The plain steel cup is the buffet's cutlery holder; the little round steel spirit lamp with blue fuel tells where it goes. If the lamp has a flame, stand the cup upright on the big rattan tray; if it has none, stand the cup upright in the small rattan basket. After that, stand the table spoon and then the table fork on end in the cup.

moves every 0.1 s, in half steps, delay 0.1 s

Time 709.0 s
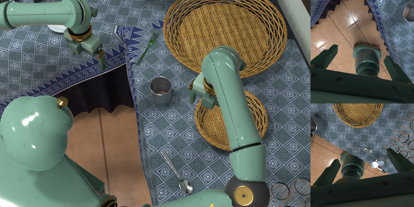C560 R532727373501600501582500442110e540692304 L438742433500600500582501443110e367701437

hold
R494502506
R483508520502496499500
R473516536505494497500 L498498499
R462524549507492496500
R455532558510492495500
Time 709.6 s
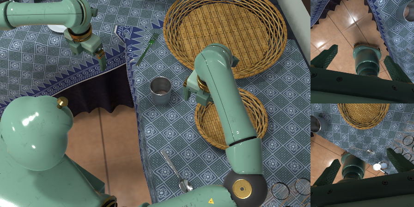C560 R527729379502600503583500445110e540693308 L438742433499600500582501443110e367701437

R454536561512490495500
R456540564511488497500
R456542564511488497500
R456546562512490495500
R458550563512490495500
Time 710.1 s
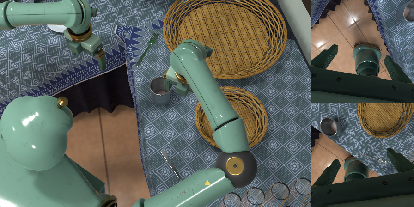C560 R515740396505599512588501453110e538698321 L438742433499600500582501443110e367701437

R460552563512488495500
R461552561512488495500 L501500498
R464556558512490495500
R466560557512490495500e483552543
R468562557512488493500e482556540
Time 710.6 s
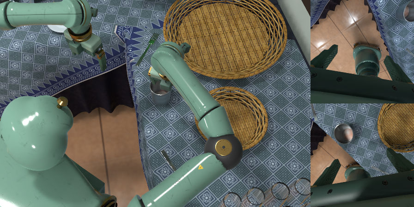C560 R505755413508597522593501463110e533708335 L438742433499600500582501443110e368701437

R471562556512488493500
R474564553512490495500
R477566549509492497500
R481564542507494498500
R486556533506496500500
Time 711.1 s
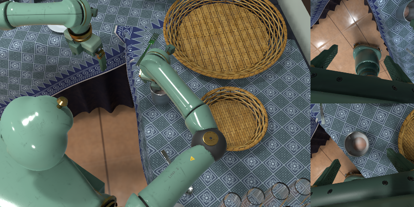C560 R498773427509595531596500472110e527722346 L438742433499600500582501443110e367701437

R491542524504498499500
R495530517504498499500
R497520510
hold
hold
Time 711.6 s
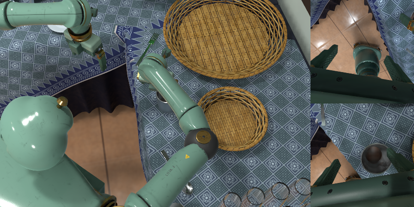C560 R496783433509594534596501473110e523730350 L438742433499600500582501443110e367701437

hold
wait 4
R505498491
R510498482
R518498476
R521500471
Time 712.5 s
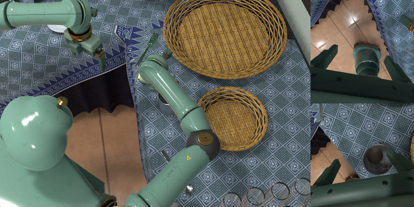C560 R497782431509594534596501473110e525730348 L438742433500600500582501443110e367701437

R524502468
R526506468
R521516479
R513528491
R508536500
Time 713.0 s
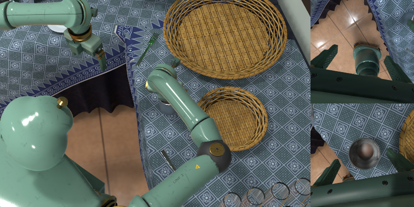C560 R503784424509593534596501474110e531731341 L438742432500600500582501443110e367701437

R506538508
R504536514
R502536513
R502532513
R501526511
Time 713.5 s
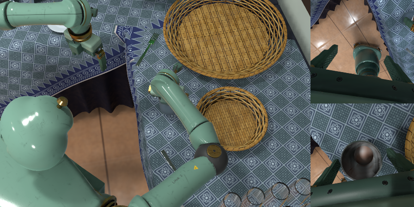C560 R505795426509594534596501473110e529737342 L438742433499600500582501443110e367701437

R502518509
R500512506
R501506504
hold
hold
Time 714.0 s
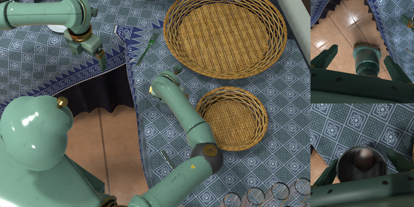C560 R506800428509594534596501474110e527741343 L438742433499600500582501443110e367701437

hold
R499498498500500500460
R499498498500500500460
R500498500500500500460
R500498500500500500490
R500498500500500500490
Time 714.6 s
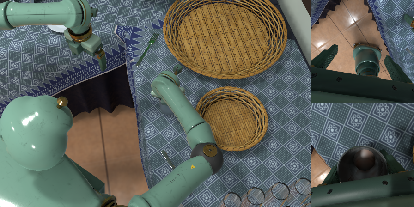C560 R506800428509594534596501474082e527741343 L438742433499600500582501443110e367701437

R500498500500500500490
hold
R499498498
hold
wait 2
R500486500
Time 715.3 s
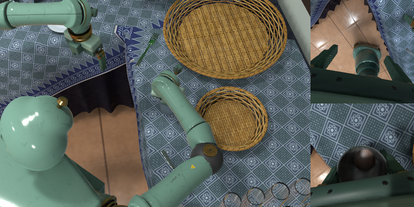C560 R506800428509594534596501474082e527741343 L438742433499600500582501443110e367701437

R501472498
R501456496
R502448494
R509440492
R516442490
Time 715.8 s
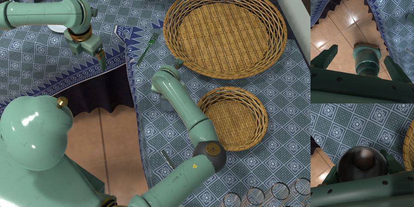C560 R506790428509594534596501474082e529736343 L438742433499600500582501443110e367701437

R525446487
R537454482
R544466478
R551476478
R555488477
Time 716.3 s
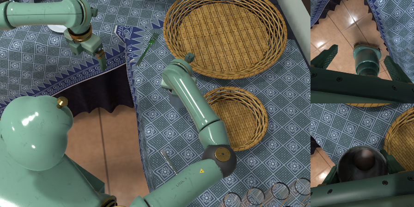C560 R516778423509594534596501474082e534729337 L438742433500600500582501443110e367701437

R558496474
R558500474
R558500476
R558500476
R558500474
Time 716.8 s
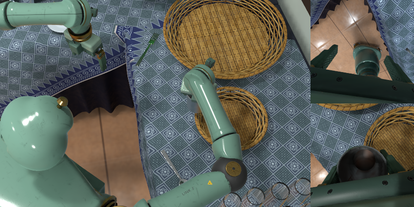C560 R531777417509594534596501474082e539730328 L438742433500600500582501443110e367701437

R558500474
R558500476
R556508475
R549518475501500498500
R539534481
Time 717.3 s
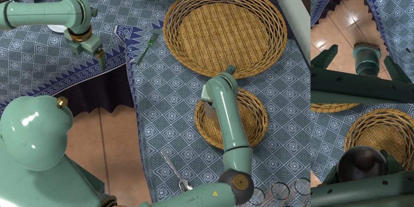C560 R547779410509594534596501474082e543731320 L438742433500600500582501443110e367701437

R527548487
R517548491e501518490
R511540493e500512494
R506528495
R501520496
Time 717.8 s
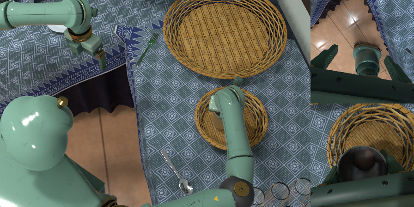C560 R553791407509594534596500474082e543736317 L438742433499600500582501443110e367701437

R501508496
hold
hold
R498498499
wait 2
R500502500
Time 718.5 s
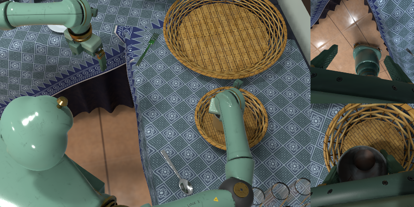C560 R554793407509594534596500474082e543738316 L438742433499600500582501443110e367701437

R500506500
R500510500
R500514500
R499514498
R499510498
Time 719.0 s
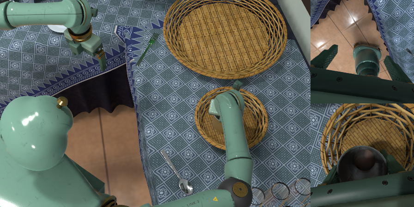C560 R554796407509594534596500474082e543739317 L438742433499600500582501443110e367701437

R499508498
R498506499
hold
hold
R501498498500500500523
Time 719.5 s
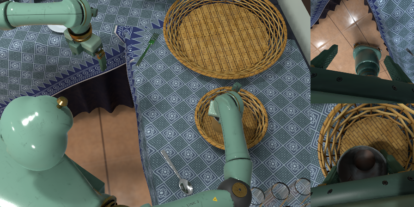C560 R553798407509594534596500474082e542740317 L438742433499600500582501443110e367701437

hold
hold
hold
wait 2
R501484496
R502468494
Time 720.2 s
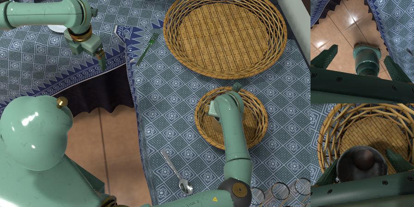C560 R554798407509594534596500474105e542740317 L438742433499600500582501443110e367701437

R499450489
R497436482
R491430474
R484434470499498502500
R473454465493488502500
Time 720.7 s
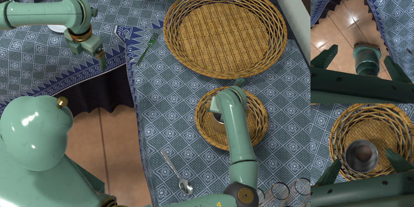C560 R553782402509593534596500474105e545734312 L438742433499600500582501443110e367701437

R462476459487478500495
R448486457485474502500
R437490452485474502484
R433492453487472502500
R431496452485472502484
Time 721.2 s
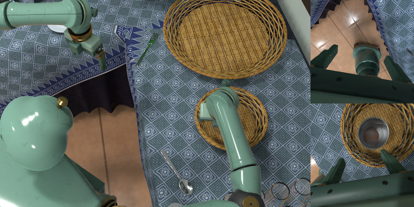C560 R540777391503597526600499494084e547729306 L438742433499600500582501443110e367701437

R432502454485472502500
R433508459485472500485
R432516461486470498500
R434526463488472498487
R435538466488474498500
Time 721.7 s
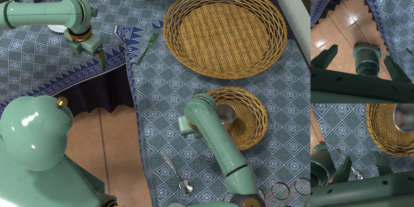C560 R522779380498599514598499521040e547728305 L438742433499600500582501443110e367701437

R440546471490474497500
R442550476490476497500
R448550478490478499500
R457546483492480500500
R465540485494484498500
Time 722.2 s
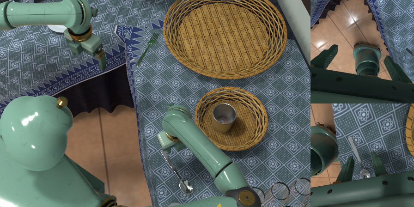C560 R506792373499600504591500543040e546733309 L438742433499600500582501443110e367701437

R474528490496490499500
R483520495498492499500
R491510495
R497502497
hold
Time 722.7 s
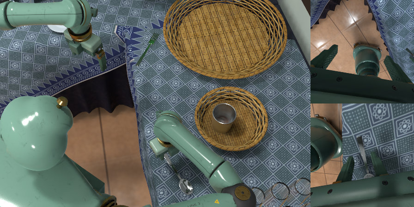C560 R501798371499600501587500550040e544737313 L438742433499600500582501443110e367701437

hold
R500506500
R500512500500500500497
R498520499
R498528499
R500532500
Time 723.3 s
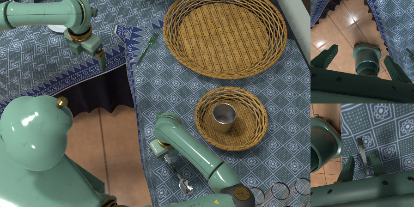C560 R501802371499600501587500550037e544739313 L438742433499600500582501443110e367701437

R500530500500500500497
R498528499
R498524499
R499516502
R500512500
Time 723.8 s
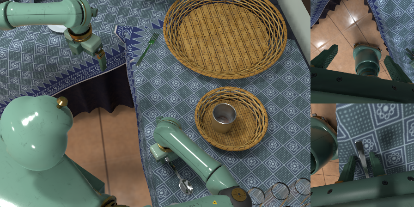C560 R501809371499600501587500550034e543744313 L438742433499600500582501443110e367701437

hold
hold
hold
R499502498500500500466
hold
hold
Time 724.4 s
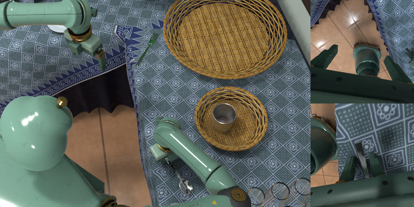C560 R501810371499600501587500550016e543745313 L438742432500600500582501443110e367701437

R500502500
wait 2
R500490500
R500478500
R501460502
R501446502
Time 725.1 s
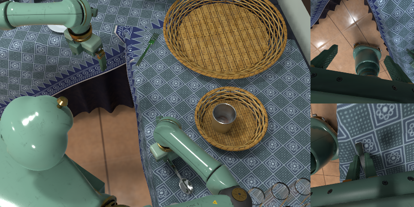C560 R501807371499600501587500550012e543744313 L438742433499600500582501443110e367701437

R505440506504504501500
R508440509511508505500
R513442512512510508500
R516444515512510508500
R519452514511510505500
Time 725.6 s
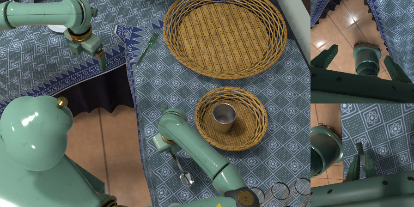C560 R504791374495599509590500544012e545735310 L438742432499600500582501443110e367701437

R515460511511508505500
R512472510508506502500
R510480507506504502500
hold
R502496501
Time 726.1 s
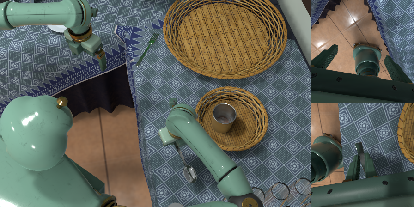C560 R507783377493598517592500539012e547732305 L438742433499600500582501443110e367701437

hold
hold
R505490504504504501500
R512480510508508500500
R518470516515514500500
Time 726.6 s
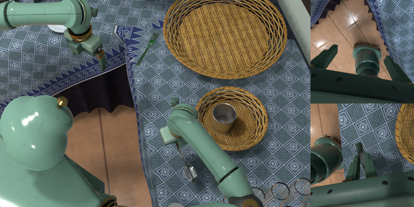C560 R508782378493598519593500537012e547731305 L438742433499600500582501443110e367701437

R523464520518518501500
R527458521520518502500
R528458523522518503500
R530458524522520503500
R532458524522522503500
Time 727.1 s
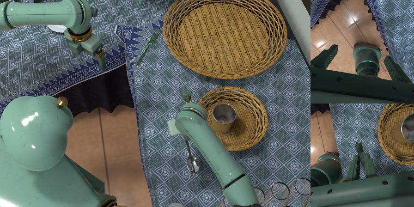C560 R515771384496593538598496521012e548729299 L438742432500600500582501443110e367701437

R530460524522520503500
R530462524522520503500
R530464524525520501500
R530466524523520501500
R531468522522520503500
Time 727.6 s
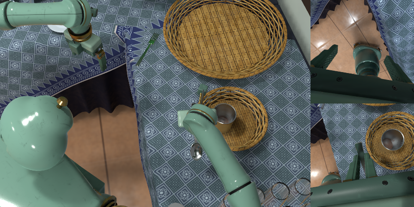C560 R524761390503582557600496500012e548729294 L438742433499600500582501443110e367701437

R533470522522520503500
R533474522522518503500
R533476522523520501500
R533478521520522496500
R533478521519522491500
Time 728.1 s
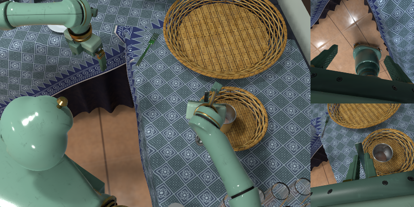C560 R533754397514569571598500481012e548730291 L438742432499600500582501443110e367701437

R535478521520522489500
R535480521517522491500
R535480521517522491500
R536480519518522489500
R536480519518522489500e499506516
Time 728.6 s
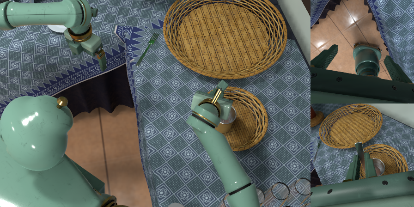C560 R544749403535554576592496460012e548732294 L438742433499600500582501443110e367701437

R536482519519522491500
R537482517519522491500
R537484517517522491500
R536484519518522489500
R534488519517522491500
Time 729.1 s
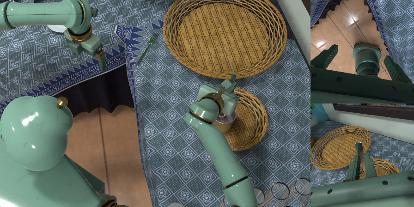C560 R554744408555537575581497442012e547735300 L438742432499600500582501443110e367701437

R531490516515520492500
R526492512513516491500
R519494508511512493500
R513496506507508496500
R506498502
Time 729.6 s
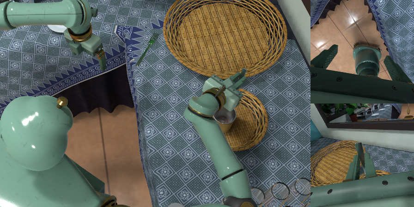C560 R561742412568524569571500430012e545740306 L438742433499600500582501443110e367701437

hold
hold
hold
R497506497499500502500
R495514494496500505500
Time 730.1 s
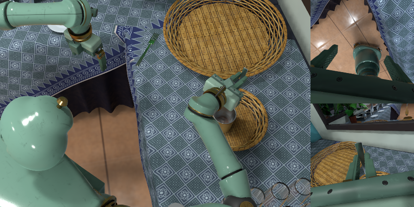C560 R562742412569523569571500429012e545740307 L438742433499600500582501443110e367701437

R494522492494500506500e502496499
R492530491491500508500
R493534496494500506500
R494538498497500503500
R498542499
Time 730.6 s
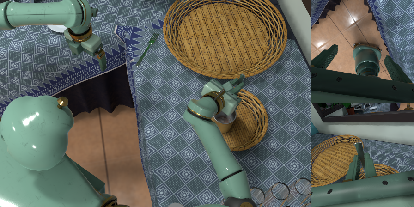C560 R560750411567531567570500429012e545741306 L438742433499600500582501443110e367701437

R500542500
R500542500
R500540500
R502540501e496510499
R502540499
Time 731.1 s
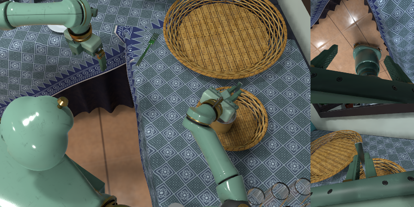C560 R560762411567531567570500429012e544747305 L438742433499600500582501443110e367701437

R501534498
R500528500
R500522500
R500514500
R500508500
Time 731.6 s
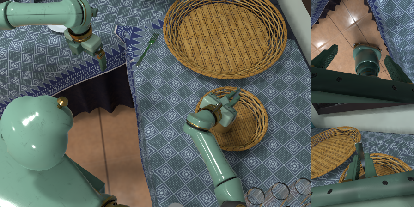C560 R561771412567531567570500429012e543750305 L438742433499600500582501443110e367701437

hold
hold
R498500499499500502532
hold
R501498498500500500500
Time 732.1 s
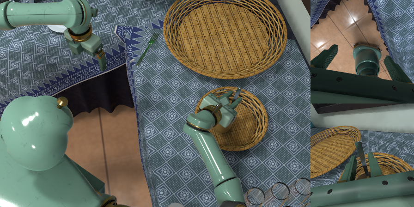C560 R561771412567532567570501429041e543750305 L438742433499600500582501443110e367701437

hold
hold
R498498499
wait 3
R490494491
R478486483
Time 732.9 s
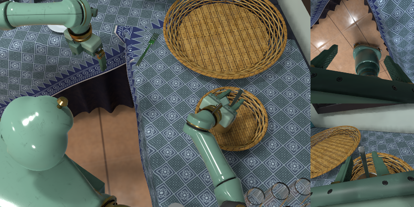C560 R561771411567532567570501429044e543750305 L438742433499600500582501443110e367701437

R467478471
R462472461e506492481
R461466455498500501500e507486477
R466462452494500505500e508482475
R472458448491500508500e509478471
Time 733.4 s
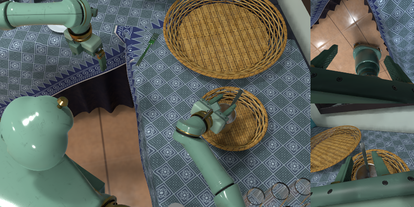C560 R551764402567533567571500429044e544749300 L438742433499600500582501443110e367701437

R481458444488500511500e511468470
R495458440488502513500
R504458439488502513500
R512460439488500513500
R520464441488500511500
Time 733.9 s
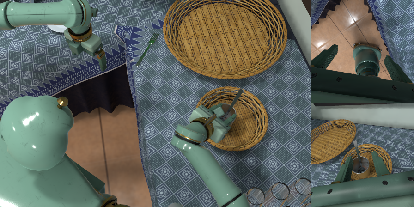C560 R549753386562547563571501429044e547740290 L438742433500600500582500443110e367701437

R526464441488500511500
R530464442488500511500
R536464444491500510500
R537466448491502508500
R534472456491502508500
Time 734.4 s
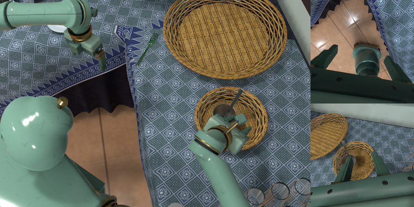C560 R557744371557558558571501429044e546730274 L438742432500600500582500443110e367701437

R530476463494500506500
R523482473496500505500
R516486482497500503500
R509492490
hold
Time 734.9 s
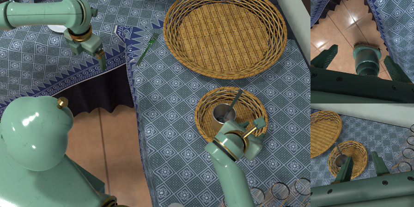C560 R563739363554563555571501429044e543726266 L438742432500600500582501443110e367701437

hold
hold
L503502505502508501491
L507506511504516501482
L512510516506522502500
L515514521506530500490
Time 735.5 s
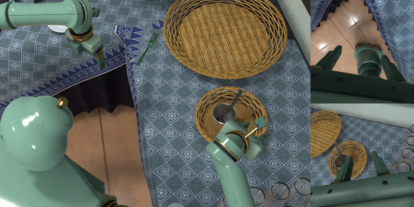C560 R563739363555563555571500429044e543726265 L439743434499600502579502438092e369702437

L517516526508534500500
L519516527508536502491
L520516525508536502500
L518518524508536500491
L518520524510536501500
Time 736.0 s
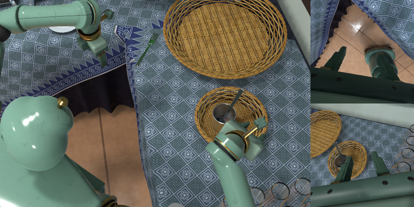C560 R563739363555563555571500429044e543726265 L444747440499600508556507417073e374707438

L517520526510536501490
L518518524508536500500
L520518525508536500491
L520518525508536500500e516540503
L518520524510536501491e518544501
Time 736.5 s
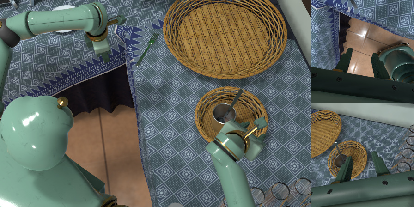C560 R563739363555563555571500429044e543726265 L450753448502599516524515404045e378716440

L518522524510536501500
L520520525508536500500
L520520525508534500500
L518520522510536503500
L518520522510536501500
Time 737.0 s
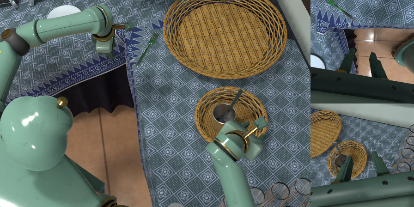C560 R563739363555563555571500429044e543726265 L455759455508597522490522403036e382727440

L518522524508536500500
L518522524508536500500
L518522524510536501500
L518522522511536505500
L516522524512534508500
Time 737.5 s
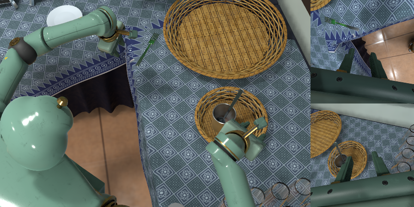C560 R563739363555563555571500429044e543726265 L461765461514596526457529414036e385736438

L516522524512532508500
L514522523514532510500
L514522523513532512500
L516522524514532510500
L516524524515534511500
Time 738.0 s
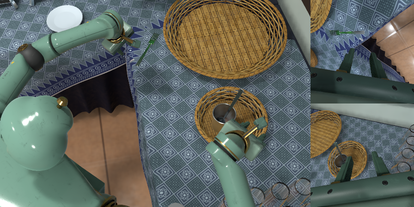C560 R563739363555563555571500429044e543726265 L465771468514594531430532435036e390742436

L516526524515534511500
L516526524514532510500
L516526524513532512500
L514524523515532513500
L515524521515532511500
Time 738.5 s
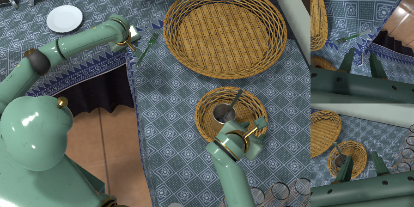C560 R563739363555563555571500429044e543726265 L470779475514591539411529465036e394745434

L516526522514534510500
L514526523514534510500
L515526521514532510500
L516528522514532510500
L516528522514534510500
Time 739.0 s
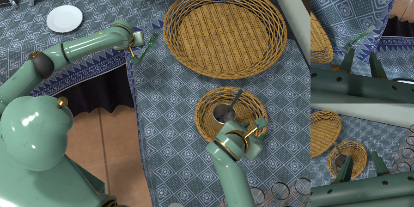C560 R563739363555563555571500429044e543726265 L474787481517588545402521498036e396748432

L516528522514534510500
L516528522514532510500
L515528519514532510500
L514524517514528510500
L511520514510522507500
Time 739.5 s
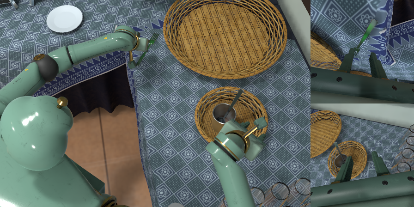C560 R563739363555563555571500429044e543726265 L478795487523584549405508530036e399749431

L507514511507518504500
L504510507505512504500
L503504503504506501500
hold
hold
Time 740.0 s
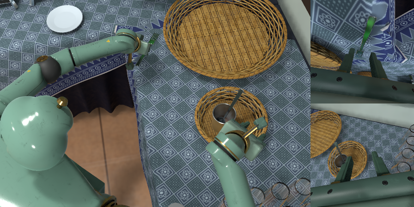C560 R563739363555563555571500429044e543726265 L480799489526582551410501544036e401750430

hold
hold
L498498499
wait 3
L500504500
L500510500500500500497
L501516502
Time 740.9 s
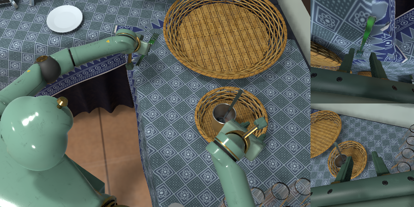C560 R563739363555563555571500429044e543726265 L480799489526582551410501544036e401750430

L503522503500500500497
L503526503
L501526502
L501522504
L501516504
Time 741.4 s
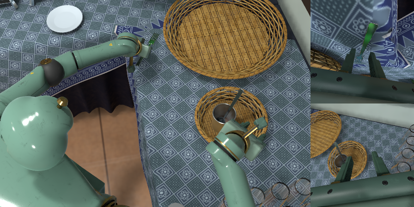C560 R563739363555563555571500429044e543726265 L481806490526582551410501544032e404752428

L501512502
L500508500500500500497
L500504500500500500497
hold
hold
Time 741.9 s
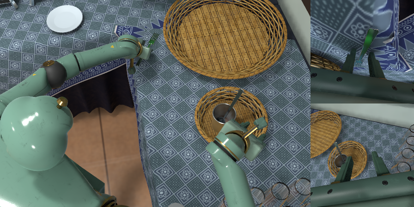C560 R563739363555563555571501429044e543726265 L481809491526582551410501544029e406752426

hold
hold
hold
L498502499500500500471
hold
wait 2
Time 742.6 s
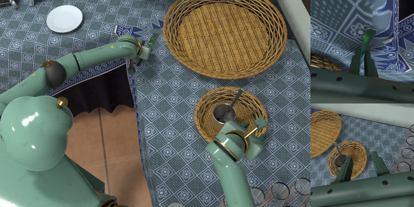C560 R563739363555563555571501429044e543726265 L481809491526582551410501544010e405753427

hold
hold
L498492499
L498482499
L496466499
L497456495
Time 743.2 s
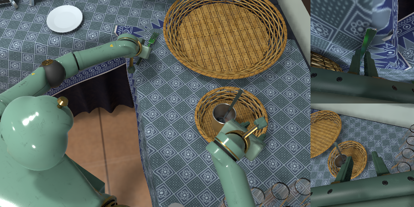C560 R563739363555563555571500429044e543726265 L481807491526582551410501544010e405752427

L496452493
L496452493
L497450489
L497452489
L500460487
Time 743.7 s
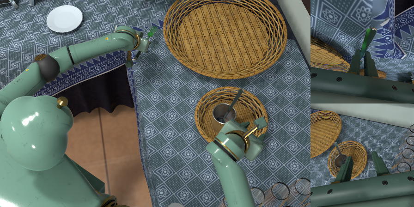C560 R563739363555563555571501429044e543726265 L480793489526582551410501544010e400749431

L499468489
L498474491
L498482493
L499490496
hold
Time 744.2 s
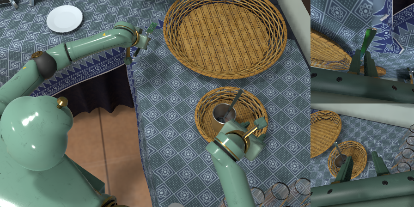C560 R563739363555563555571500429044e543726265 L480786486526582551410501544010e398747432

hold
L500498500
L501496498
L504492493497496495500
L508486486495492490500
L511478478490490484500
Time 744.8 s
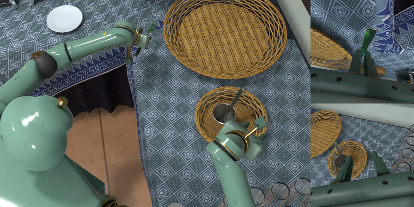C560 R563739363555563555571500429044e543726265 L481785485527582550409504542010e399746432

L514470473487486481500
L517468472485484479500
L520468468485484479500
L522468467486482477500
L524466468484482476500
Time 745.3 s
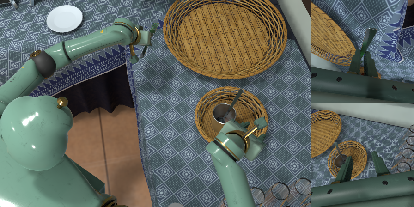C560 R563739363555563555571500429044e543726265 L486777478536582545407526527010e398746432

L522468467484484476500
L525470466484482476500e499496502
L524472468486482477500
L524472468486484477500
L522474467484484476500
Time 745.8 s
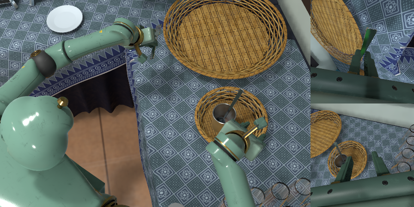C560 R563739363555563555571501429044e543726265 L492769469546579540413548506010e399745432

L524474468484482476500
L525474466486482477500
L525474466486482477500
L525478466486484477500
L525480466486484477500
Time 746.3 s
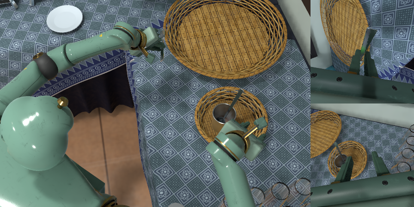C560 R563739363555563555571501429044e543726265 L499762460557573538426566484010e400747431

L525482466484482476500
L527482466484482476500
L525484466485484479500
L525486466484484478500
L526488464479486481500
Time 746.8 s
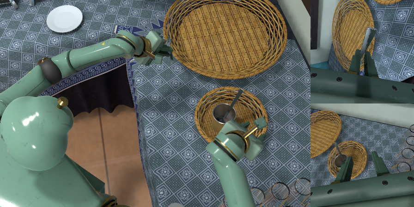C560 R563739363555563555571500429044e543726265 L506758451566566537446575462010e404751429

L526488462475490486500
L527490460472494489500
L527490460470494489500
L527490460471492487500
L527492460471492487500
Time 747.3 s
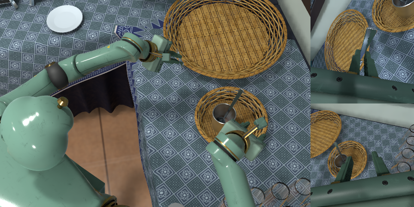C560 R563739363555563555571500429044e543726265 L514755441571565527460569439010e410752425

L529490459471492487500
L529490459471492487500
L527492458472492487500
L529492459472492487500
L530492457472492487500
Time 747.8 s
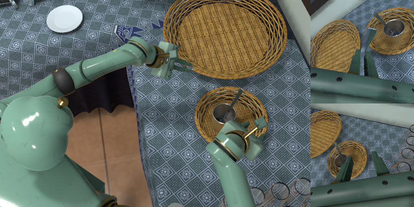C560 R563739363555563555571500429044e543726265 L522753430577562515473553419010e415754420

L532492457470492489500
L532492457471492487500
L531492459472492487500
L532492457471492487500
L532492457471492487500
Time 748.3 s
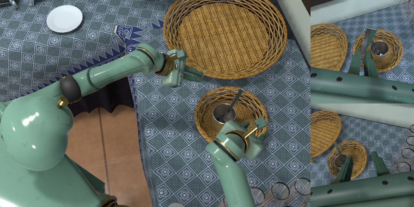C560 R563739363555563555571500429044e543726265 L531752418583556504484530406010e421756414

L532494455471492487500
L532494457472494487500
L526494462476494489500
L522494469480494492500
L515496477485496493500
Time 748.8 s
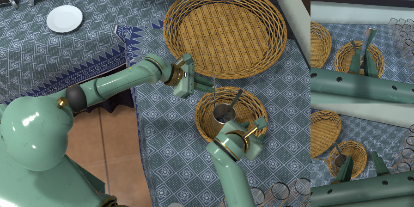C560 R563739363555563555571500429044e543726265 L539750407588547497493506400010e427759406

L509498484489496495500e502502494
L505498491
hold
hold
hold
L498506499
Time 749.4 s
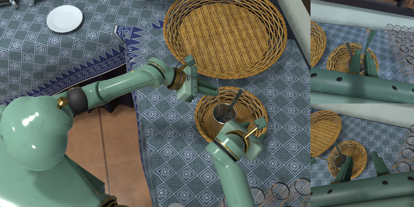C560 R563739363555563555571501429044e543726265 L541750405590544496495500400010e428759404

L498512499
L498520499
L498526499498500499500
L498530499
L498532499
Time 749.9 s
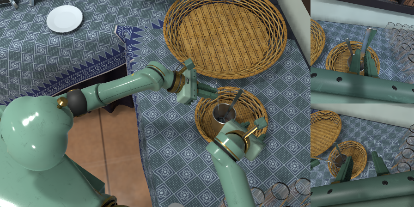C560 R563739363555563555571501429044e543726265 L541756405590544495495499400010e426761403

L498532499
L498532501
L498532501
L496534499
L496532499
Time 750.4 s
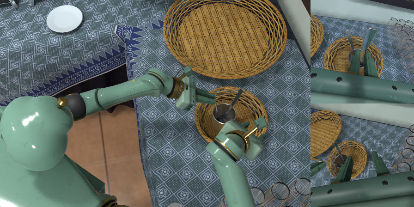C560 R563739363555563555571501429044e543726265 L541765405590544495495499400010e424766402

L498532499
L500532500
L500530500
L498528499
L497522497
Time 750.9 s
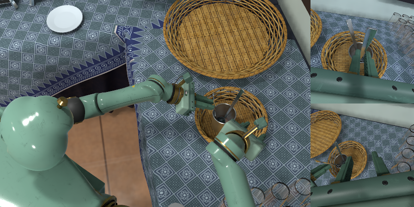C560 R563739363555563555571501429044e543726265 L541774405590544495495499400010e422769401

L499516498
L498512499
L498506499
hold
hold
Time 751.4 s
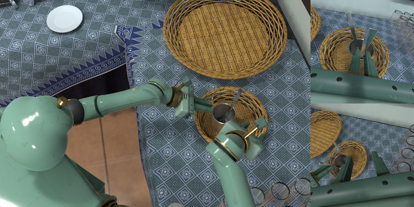C560 R563739363555563555571501429044e543726265 L541778405590544495495499400010e421771400

L498498499500500500540
hold
hold
hold
hold
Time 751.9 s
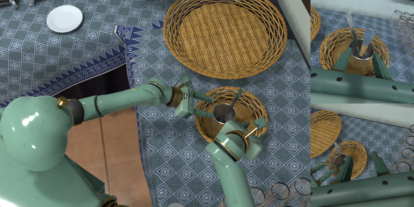C560 R563739363555563555571501429044e543726265 L540778405590544495495499400050e421771400

hold
L490494499
L477486499
L463478499
L452472500
L448470501
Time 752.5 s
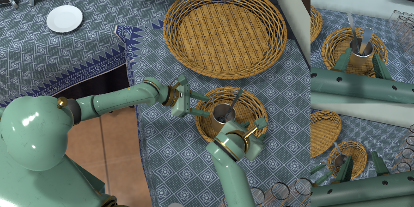C560 R563739363555563555571501429044e543726265 L536775405590544495495499400050e418774401

L447466503
L447464509501496502500
L448464513500492506500
L448464513500490508500
L450462514500488508500
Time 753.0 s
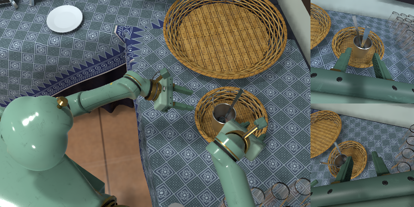C560 R563739363555563555571501429044e543726265 L521766407589546499499499400050e409777406

L451460517499488510500
L452460519499488510500
L454458520500488508500
L454458520500488508500
L463464518500490508500
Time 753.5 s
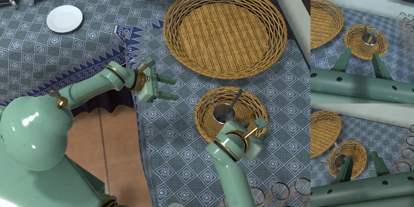C560 R563739363555563555571501429044e543726265 L508756412585552508510499401050e406774412

L470468516500492508500
L479474513498494506500
L485482508499494504500
L493490504
hold
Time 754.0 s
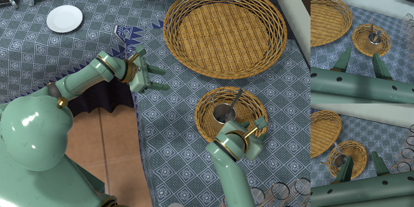C560 R563739363555563555571501429044e543726265 L501748416581557514518499402050e406768417

hold
L498500499
hold
hold
hold
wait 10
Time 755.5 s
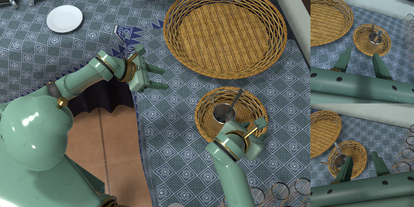C560 R563739363555563555571501429044e543726265 L500748416581558514518499402050e406768417

done
